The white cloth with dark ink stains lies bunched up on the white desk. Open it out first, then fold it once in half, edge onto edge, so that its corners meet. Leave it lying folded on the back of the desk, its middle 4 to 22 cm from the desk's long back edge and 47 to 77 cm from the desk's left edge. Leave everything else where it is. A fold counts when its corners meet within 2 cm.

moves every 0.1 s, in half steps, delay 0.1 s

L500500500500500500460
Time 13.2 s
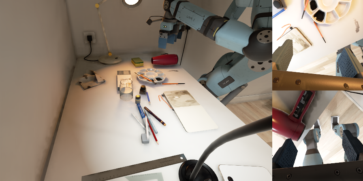C533 R574576539500600500554500584094e666561563 L538560446500600500554500584094e598535368

L492502500500498500460
L482506497500494500460e486492496
L464510495502486500460e472480491
L444516492502478500476e470490501
L426522489502472500500
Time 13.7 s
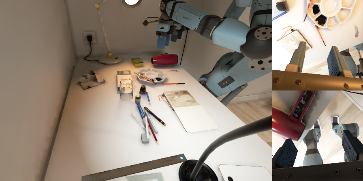C533 R574576539500600500554500584094e666561563 L531562445500600501545499589032e593533368

L414524489504468500500
L406526489504466500500
L404528487502464502500
L404528487502464502500
L404528487504464502500
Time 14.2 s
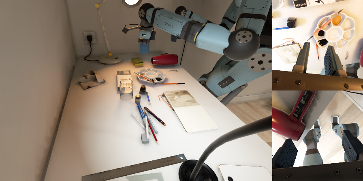C533 R574576539500600500554500584094e666561563 L505569441500600503514497599032e583538379

L402528487504464502500
L402528487502464502500
L402526487502464502500
L404528487504464500500
L404528487504464502500
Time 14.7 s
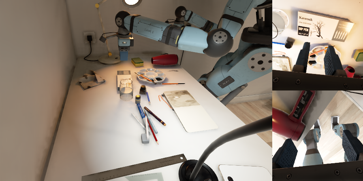C533 R574576539500600500554500584094e666561563 L479577437498600506479493598032e570540393

L404528489502464502500
L402526487502462502500
L402526487502462502500
L412526489502468502500
L424522489502472502500
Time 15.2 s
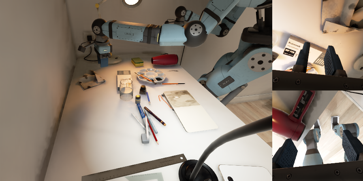C533 R574576539500600500554500584094e666561563 L453585434495600508448491585032e553535410

L442516492502478502500
L460510495502484502500
L478504497500492502500
L492502500
L498500500
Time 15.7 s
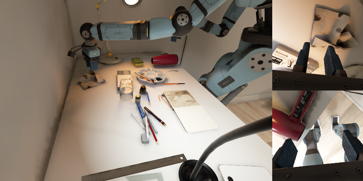C533 R574576539500600500554500584094e666561563 L443588433494599508438490578032e545529418

hold
hold
R500506500 L500506500
R500518500e500518500 L500518500e500518500
R500536500e500536500 L500536500e500536500
R500546500e502544500 L500548500e500544500
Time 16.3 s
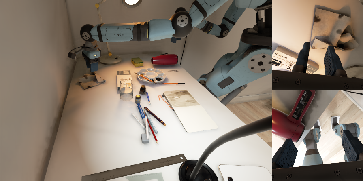C533 R574580539500600500554500584094e666565563 L443592433493599508438490578032e545533418

R500550500e502542500 L498550500e498540502
R500548500e502542500 L500546500e498540504
R500538500e500540500 L500536500e500542500
R500522500e496536500 L500522500e502538494
L500508500
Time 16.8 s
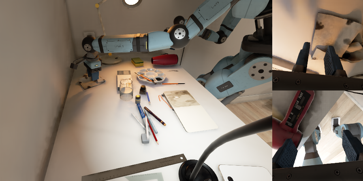C533 R574591539500600500554500584094e666576563 L443603433493599508438489578032e545544418

hold
hold
hold
hold
L500510500
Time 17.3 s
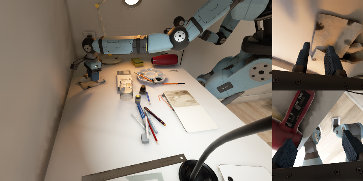C533 R574591539500600500554500584094e666577563 L443603433494599508438490578032e545544418

R500500500 L500520502
L500532504
L500540504
L502540502
L502532502
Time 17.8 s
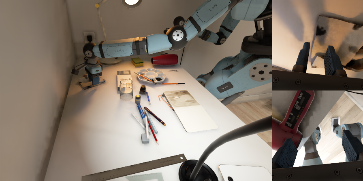C533 R574591539500600500554500584094e666577563 L443612433494599508438490578032e543544421

L500520502
L500512500
L500506500
hold
L500504500
hold
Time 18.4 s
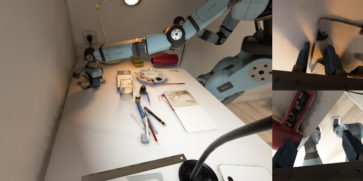C533 R574591539500600500554500584094e666577563 L443615433494599508438490578032e543543423

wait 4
L500506500500500500489
L498506504
L496504506500500500478
L494504510
L494504508500498500495
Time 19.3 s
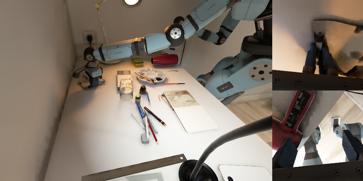C533 R574591539500600500554500584094e666577563 L442615434494599508438490578011e541542424

L494504508500500500495
L496506508
hold
hold
L498506500500500500490
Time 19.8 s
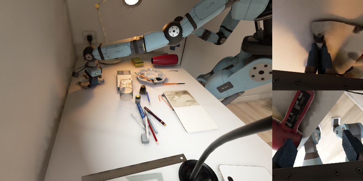C533 R574591539500600500554500584094e666577563 L441615436493599508438490578006e540541426

hold
hold
hold
L502506500
hold
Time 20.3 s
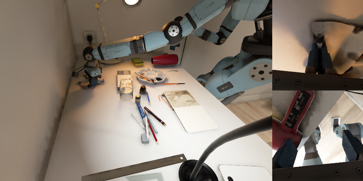C533 R574591539500600500554500584094e666577563 L441615436493599508438489578005e540541426

hold
L500492502498500498500
L500480502496500498500
L498462504494502496500
L496442508494504494500
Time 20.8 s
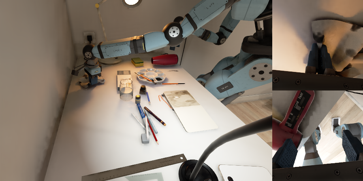C533 R574591539500600500554500584094e666577563 L441610436495600506438492578004e540541425

L496424512492504494500
L496414514492504494500
L491408520494506494500
L489406524496506496500
L489404530498506498500
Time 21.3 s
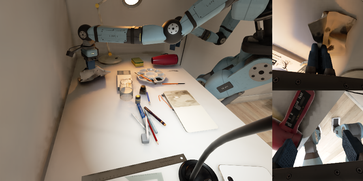C533 R574591539500600500554500584094e666577563 L439586441500600500442500581004e538537424

L487404532498506498500
L489412530498506498500
L491426526500504500500
L493448520500504500500
L494468512
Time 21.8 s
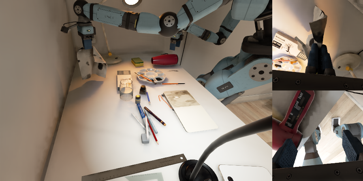C533 R574591539500600500554500584094e666577563 L436564448500600499446500584004e533531427

L496486506
L500496502
hold
hold
hold
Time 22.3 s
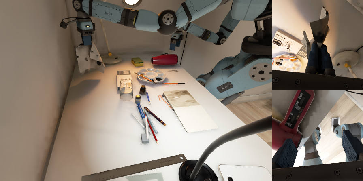C533 R574591539500600500554500584094e666577563 L436562449500600499446501584004e532530427

hold
hold
hold
hold
hold
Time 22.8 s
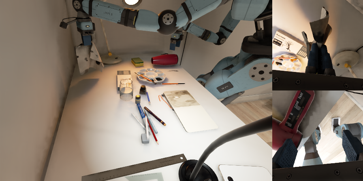C533 R574591539500600500554500584094e666577563 L436562449500600499446501584004e532530427

hold
hold
hold
hold
hold
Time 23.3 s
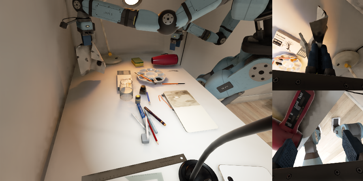C533 R574591539500600500554500584094e666577563 L436562449500600499446501584004e532530427

hold
hold
hold
hold
hold
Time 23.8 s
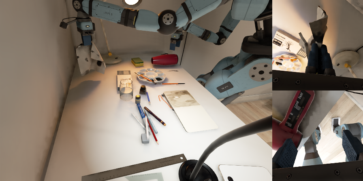C533 R574591539500600500554500584094e666577563 L436562449500600499446501584004e532530427

hold
hold
hold
hold
hold
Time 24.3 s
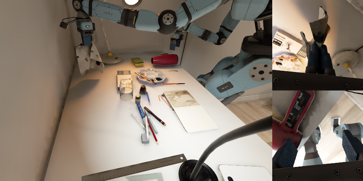C533 R574591539500600500554500584094e666577563 L436562449500600499446501584004e532530427

hold
hold
hold
hold
hold
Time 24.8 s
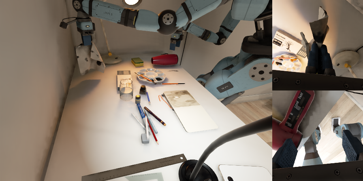C533 R574591539500600500554500584094e666577563 L436562449500600499446501584004e532530427

hold
hold
hold
hold
hold
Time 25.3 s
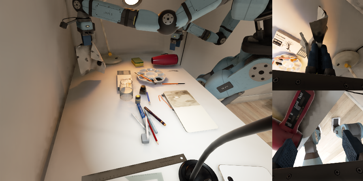C533 R574591539500600500554500584094e666577563 L436562449500600499446501584004e532530427

hold
hold
hold
hold
hold
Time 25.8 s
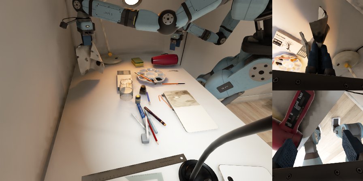C533 R574591539500600500554500584094e666577563 L436562449500600499446501584004e532530427

hold
hold
L500510494500506500500
L500520488500510500500
L503536478500516500500
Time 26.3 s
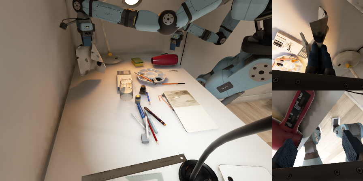C533 R574591539500600500554500584094e666577563 L436564448500600499449501586004e533530427

L505550468500522500500
L506562454502524500500
L508568444502524500500
L510570438500522500500
L510568434500518502500
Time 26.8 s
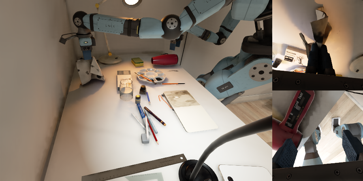C533 R574591539500600500554500584094e666577563 L438582435501600500469500595004e537534420

L512564430502514502500
L515564428506512502500
L513560426510508502500
L513554424514506502500
L515546422516502505500
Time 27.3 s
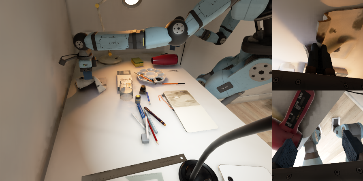C533 R574591539500600500554500584094e666577563 L442599415499600508478492597004e541537411

L517540417514500506500
L519530411510500508500
L521522407508500508500
L522512401504498508500
L522508397502498508500
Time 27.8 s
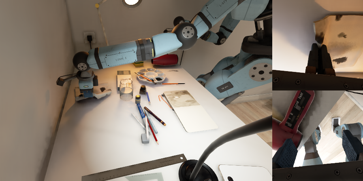C533 R574591539500600500554500584094e666577563 L447606390492598516479482596004e547537399

L522506397500498508500
L524506397498498510500
L524508397498498510500
L524506397500498512500
L524506399497498516500
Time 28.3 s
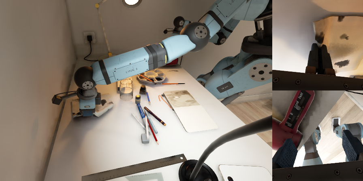C533 R574591539500600500554500584094e666577563 L454608361482597516478481596004e552534387

L528508399497496520500
L530506399497494524500
L530506401495494528500
L527504411495496526500
L523504425495496520500
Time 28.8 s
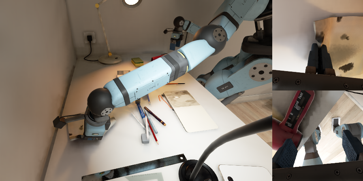C533 R574591539500600500554500584094e666577563 L462610334461591511479479596004e561535377

L516502447498496514500
L509502468498498510500
L505502484
L502502496500500502500
hold
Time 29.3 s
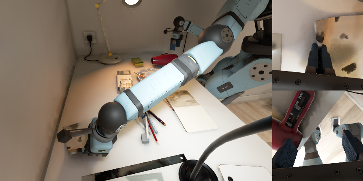C533 R574591539500600500554500584094e666577563 L464610325453588509479479596004e563534375

hold
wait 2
L498502510
L493502520502500498500
L489504534502500494500
L482502549502502492500
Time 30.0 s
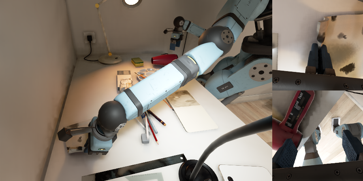C533 R574591539500600500554500584094e666577563 L463611328454588509479479595004e563536376

L482502559502502488500
L482502563502502486500
L480504563505504484500
L480502563505504484500
L482500561504504486500
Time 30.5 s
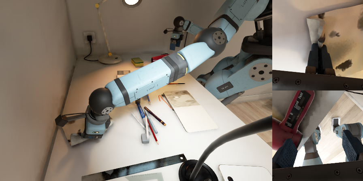C533 R574591539500600500554500584094e666577563 L458612345466593513478479595004e558537382

L486502556504504486500
L489500540502502490500
L491500526502502494500
L496502514
hold
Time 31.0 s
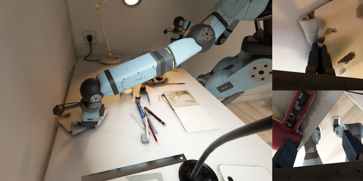C533 R574591539500600500554500584094e666577563 L454612356475596516479479595004e553535387

hold
hold
L504494496500500496500
L510486492498500490500
L516474487497502484500
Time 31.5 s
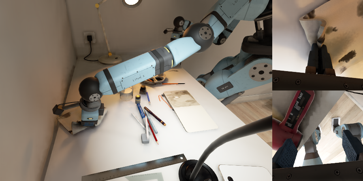C533 R574591539500600500554500584094e666577563 L455611356478596515478480596004e553535386

L521462483497504478500
L527452481497506474500
L531446483497506474500e505476470
L535438485495504478500e519484459
L534434487495506480500e527486461
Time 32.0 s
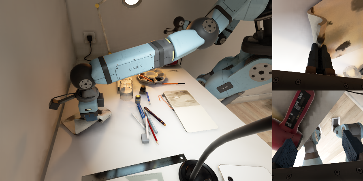C533 R574591539500600500554500584094e666577563 L463597351500599511479489597004e555530379

L532438491497506482500
L530444493496504486500
L522458495496502490500
L514474496498502492500
L506488498
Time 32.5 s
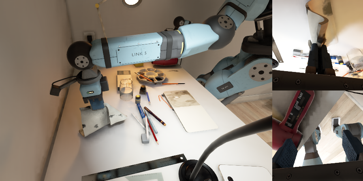C533 R574591539500600500554500584094e666577563 L470584349513599508481494598004e560527371

hold
L500500500
hold
hold
hold
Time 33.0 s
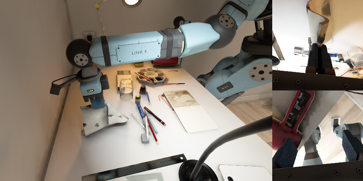C533 R574591539500600500554500584094e666577563 L470583349513599508481494598004e560527371

L500500500498500500500
hold
L502502496500498502500
L506506492502494506500
L515514485504488510500
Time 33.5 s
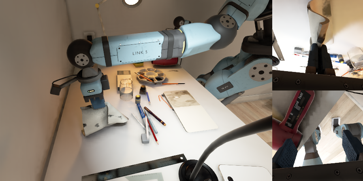C533 R574591539500600500554500584094e666577563 L471584349511599508479494598004e562527370

L523520475503482516500
L527522469505478520500
L531524467505474522500
L523526467505474522500
L511526464503478520500
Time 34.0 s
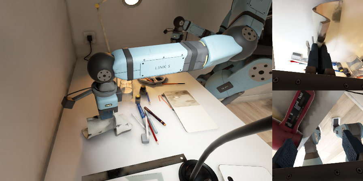C533 R574591539500600500554500584094e666577563 L477590340490599513461484591004e577535364

L489524468499484518500
L467524469493492518500
L447524470489496518500
L437524472487498516500
L441524474488500514500
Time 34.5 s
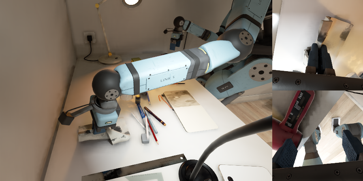C533 R574591539500600500554500584094e666577563 L468597332473596506457482588004e570535369

L453524476490502514500
L483528481494508510500
L516534487500514504500
L538536491504518500500
L548536494506520498500
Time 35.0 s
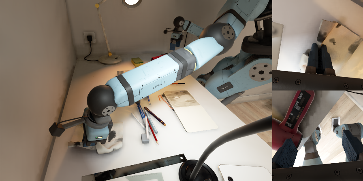C533 R574591539500600500554500584094e666577563 L466606327467594507467482593004e564534373

L544530496506518496500
L530520497504512498500
L516512499502506498500
L508506500
hold
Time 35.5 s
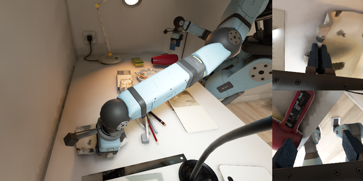C533 R574591539500600500554500584094e666577563 L474611326470595513475480595004e568536371

hold
L500500500
L500500494
L502500488
L502500486
L502500486500502502528
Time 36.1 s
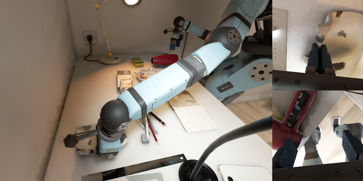C533 R574591539500600500554500584094e666577563 L474611325470595513475479595004e566534371

L502496492
L500492498500500500500
L498486502498500496500
L496478506496500494500
L495472522492500490500
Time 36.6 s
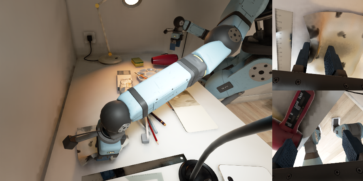C533 R574591539500600500554500584094e666577563 L474608324471595512475481595032e568534370

L491468540489500486500
L486474560485500481500
L481484575485498479500
L481498583487496480500
L481508581489496482500
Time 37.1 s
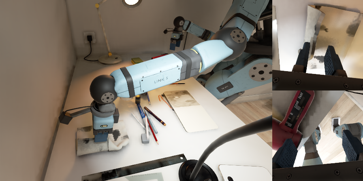C533 R574591539500600500554500584094e666577563 L471602336485599501473495596032e570536370

L481514577489498482500
L484518569491498482500
L488516552494498488500
L493510532496498492500
L497504516
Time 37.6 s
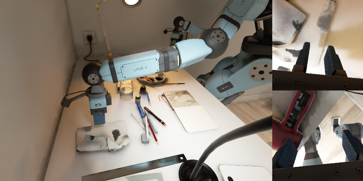C533 R574591539500600500554500584094e666577563 L466606356501600491471509595032e562538379

hold
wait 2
L500500500
L500502500
L500506498
L502514496
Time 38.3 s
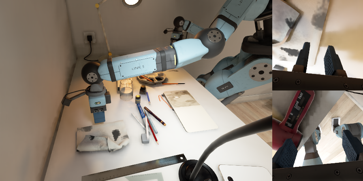C533 R574591539500600500554500584094e666577563 L466606358503599490470510595032e560538381

L504524494
L502530494500498500500
L502530496
L502524498
L502516498
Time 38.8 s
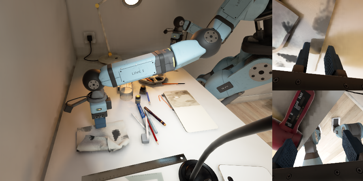C533 R574591539500600500554500584094e666577563 L467613357503599490469510595032e559539384

L500510498500500500489
L500504496
L502504492500500500478
L502504490
L502504492500500500495
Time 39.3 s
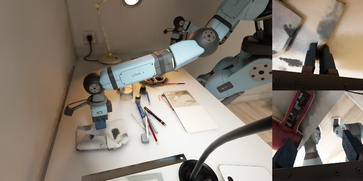C533 R574591539500600500554500584094e666577563 L467615355503599490469510595011e558539384

L504504492500500500495
L504504490
hold
hold
L500504500500500498490
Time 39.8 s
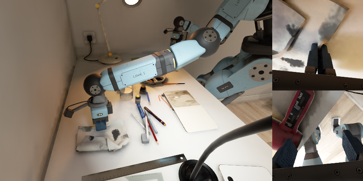C533 R574591539500600500554500584094e666577563 L468615353503599490469510595006e558538383

hold
L500504500500500500500
hold
hold
L502496498
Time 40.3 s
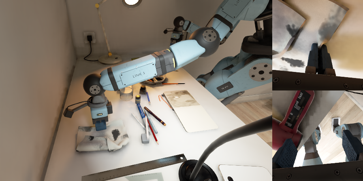C533 R574591539500600500554500584094e666577563 L467615353503599490469511595005e558538384

L502484494502502500500
L500468488
L503452482504502500500
L503434478504504500500
L503426474504506500500
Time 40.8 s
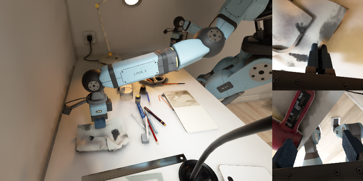C533 R574591539500600500554500584094e666577563 L468606350503600492471509595004e562536377

L501418468506506502500
L501416464508504502500
L501414462506504500500
L499416462506504500500
L501426466506504500500
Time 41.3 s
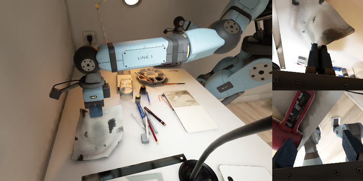C533 R574591539500600500554500584094e666577563 L469583341501600497476504597004e564527367

L501438472506504500500e501464476
L499456478504504502500e501472482
L500472486
L500488494
hold
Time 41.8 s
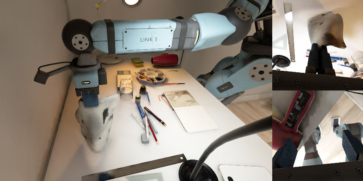C533 R574591539500600500554500584094e666577563 L469570335500600500478500598004e565521363

hold
hold
hold
hold
hold
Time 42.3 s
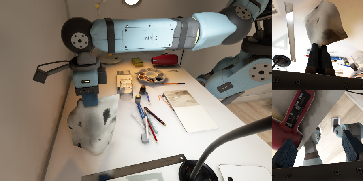C533 R574591539500600500554500584094e666577563 L469570335500600500478500598004e564521364

hold
hold
hold
hold
hold
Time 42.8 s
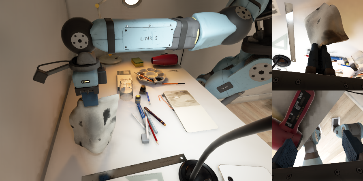C533 R574591539500600500554500584094e666577563 L469570335500600500478500598004e564521364

hold
L500498500
hold
hold
hold
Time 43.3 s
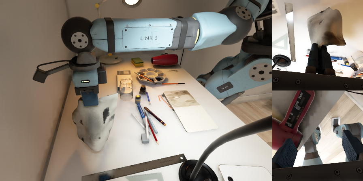C533 R574591539500600500554500584094e666577563 L469570335500600500478500598004e564521363

hold
hold
hold
hold
hold
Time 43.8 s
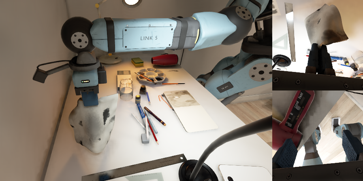C533 R574591539500600500554500584094e666577563 L469570335500600500478500598004e564521363

hold
hold
hold
hold
hold
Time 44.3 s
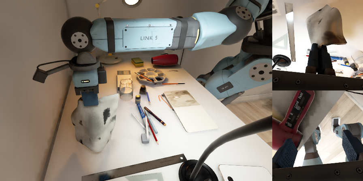C533 R574591539500600500554500584094e666577563 L469570335500600500478500598004e564521363

hold
hold
hold
hold
hold
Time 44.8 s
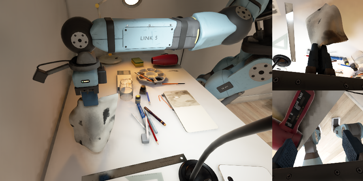C533 R574591539500600500554500584094e666577563 L469570335500600500478500598004e564521363

hold
hold
hold
hold
hold
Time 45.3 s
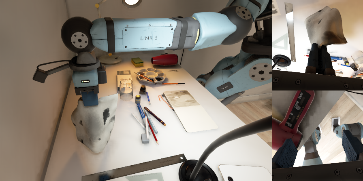C533 R574591539500600500554500584094e666577563 L469570335500600500478500598004e564521363

hold
hold
hold
hold
L496508508
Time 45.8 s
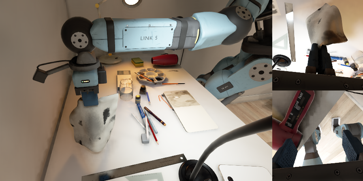C533 R574591539500600500554500584094e666577563 L469570335500600500478500598004e564521363

L491518516
L485530525
L481542537
L476552551
L474558559
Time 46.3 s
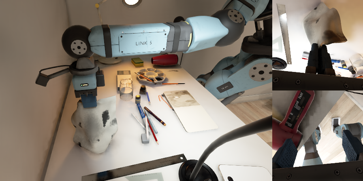C533 R574591539500600500554500584094e666577563 L465578342500600500478500598004e560525370

L476562563
L476560565
L478558567496502500500
L477554571492500498500
L477550573488500498500
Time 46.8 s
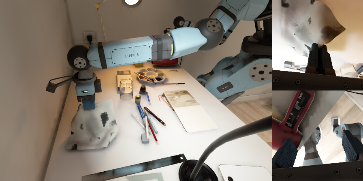C533 R574591539500600500554500584094e666577563 L458594360501600498479502598004e554532383

L475546575484500497500
L477542577484500497500
L477536581484500497500
L479534585488500498500
L479530587492500498500
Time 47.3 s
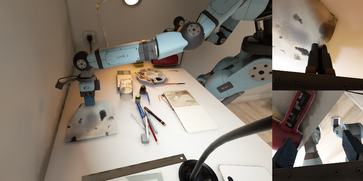C533 R574591539500600500554500584094e666577563 L451606382503599484478516596004e546537399

L481524579494500498500
L484518567496502500500
L490514548
L495508530498500500500
L498504514
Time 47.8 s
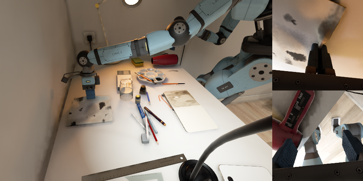C533 R574591539500600500554500584094e666577563 L447611399504598480479520596004e541537411

hold
L500500500
hold
L500500500500500500528
hold
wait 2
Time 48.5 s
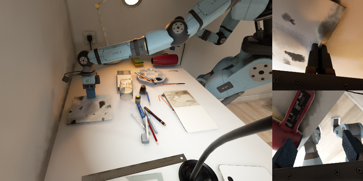C533 R574591539500600500554500584094e666577563 L447612401504598480479520596021e541537412

hold
hold
L498498500
L498490502
L500480504502500500500
L500466500506500500500
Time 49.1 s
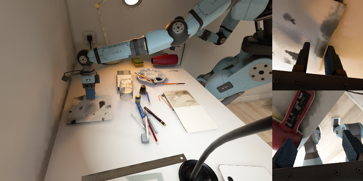C533 R574591539500600500554500584094e666577563 L447609401504598481479520596032e541537410

L502458490508500502500
L507460468510500504500
L512470444514502504500
L515480426516502507500
L517492417516502509500
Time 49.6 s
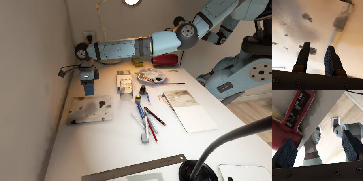C533 R574591539500600500554500584094e666577563 L449600390500600491479509597032e548538397

L517504415516502509500
L517514419516502507500
L515520422516502507500
L514522432514502506500
L510516450510502504500
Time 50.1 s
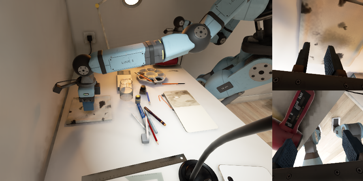C533 R574591539500600500554500584094e666577563 L454604368493600506481492598032e552535388

L507512468
L503506484502500502500
hold
hold
hold
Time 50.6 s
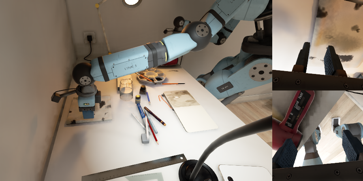C533 R574591539500600500554500584094e666577563 L455605364491599509482489598032e551534387

L502506500
L502514500498500502500
L500524498
L500532498500500504500
L502532500500500504500
L502526500
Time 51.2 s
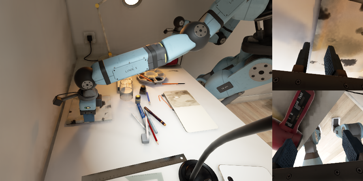C533 R574591539500600500554500584094e666577563 L455611363489599508482490598032e550535390

L500516498498500502500
L498508500498500502489
L500504504
L500502508500500500479
L498502508
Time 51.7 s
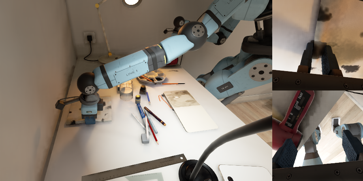C533 R574591539500600500554500584094e666577563 L455614364488599507482490598012e550536391

L498502508500500500495
L498502510500500500495
L500504510
hold
hold
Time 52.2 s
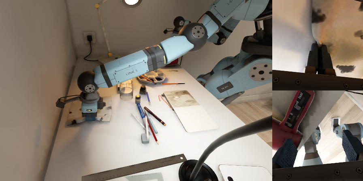C533 R574591539500600500554500584094e666577563 L454614366488599507482491598005e550536391

L500502502502500500490
hold
hold
L502500492
L507496482
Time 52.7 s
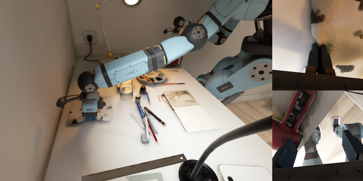C533 R574591539500600500554500584094e666577563 L454614366488599508482490598004e550536391

L515492467502502502500
L524490451504502502500
L530490437504502504500
L532494431502502504500
L535498427500500504500
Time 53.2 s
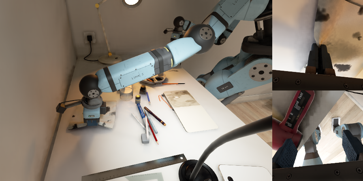C533 R574591539500600500554500584094e666577563 L461612354486598511484487598004e556536383

L535498425500500506500
L533498429
L528498437500500504500
L522498453500500504500
L515500471
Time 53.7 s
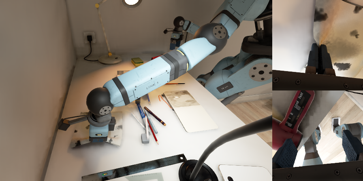C533 R574591539500600500554500584094e666577563 L469612335482598511485486598004e560533376

L507500484
L502500496
hold
hold
L500492504498500498500
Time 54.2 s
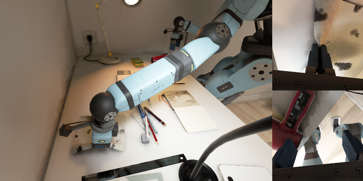C533 R574591539500600500554500584094e666577563 L471612332481598511485486598004e561533375

L498484510494502496500
L497474520490502494500
L497464532484502491500
L496456546478502491500e535500469
L496456556474502491500e527496475
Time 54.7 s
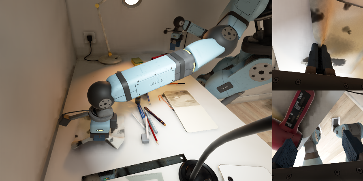C533 R574591539500600500554500584094e666577563 L470605338487599501486498599004e568534370

L496468562474504493500
L494486566472504495500
L492506566472504495500
L492520562472502495500
L492532556476502497500
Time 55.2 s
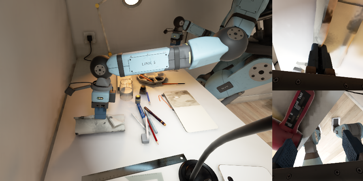C533 R574591539500600500554500584094e666576563 L468600355492596475489524596004e570536371

L494538548478502499500
L497536536482502499500
L497530528488502500500
L499524520492502500500
L500516512494500498500
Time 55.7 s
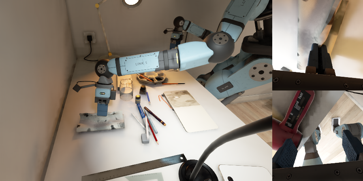C533 R574591539500600500554500584094e666576563 L467609366493591459491540591004e567541378

hold
hold
hold
hold
L500494494500504500500
L502488488502508500500
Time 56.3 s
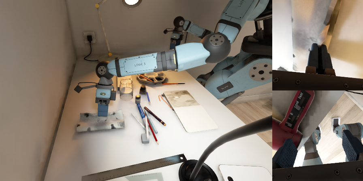C533 R574591539500600500554500584094e666576563 L467610367493590458492542591004e566541378

L503484482504510500500
L501484480504512500500
L500498490
L500514504496504500500
L500518508494502500500
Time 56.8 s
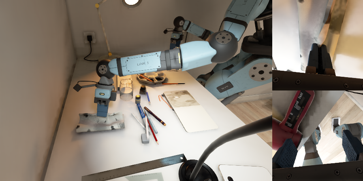C533 R574591539500600500554500584094e666576563 L467608363490591461499539592004e568539375

L500516506494502500500
L500508504
hold
hold
hold
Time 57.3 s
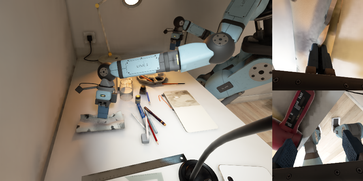C533 R574591539500600500554500584094e666576563 L467611365490590458500543590004e568541377

L500500500500500500514
L500500500500500500513
hold
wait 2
L500494502
L500484506
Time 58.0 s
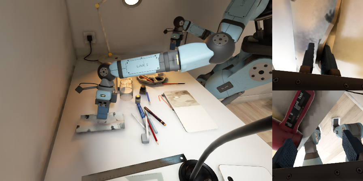C533 R574591539500600500554500584094e666576563 L467611365490590458500543590017e568541376

L500472512502498500500
L503462518504496500523
L509450524508496498500
L515440535512494496500
L521432543518492497500
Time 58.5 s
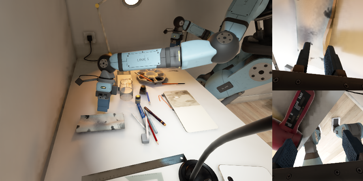C533 R574591539500600500554500584094e666576563 L468600370491592462498538592040e570538372

L526428549522490495500
L532426553526488493500
L532430555528488493500
L528438549526488495500
L525448539522490495500
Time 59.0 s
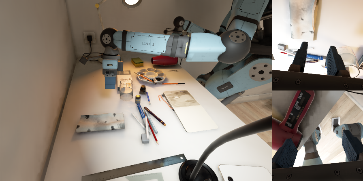C533 R574591539500600500554500584094e666576563 L476581384498598483489517598040e575537368

L519462529516494495500
L511478518510496496500
L506490508
hold
L500500500
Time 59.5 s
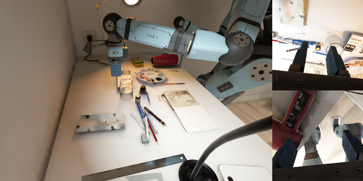C533 R574591539500600500554500584094e666576563 L480573390501600493485507599040e576538368

hold
hold
hold
hold
hold
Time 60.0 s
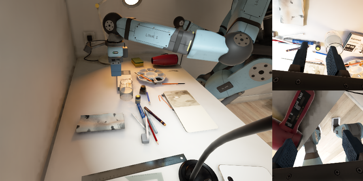C533 R574591539500600500554500584094e666576563 L480573390501600493485507599040e576538368

hold
hold
hold
hold
hold
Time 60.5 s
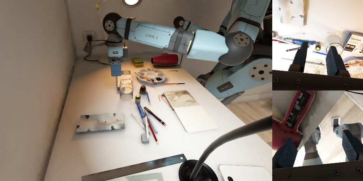C533 R574591539500600500554500584094e666576563 L480573390501600493485507599040e576538368

done
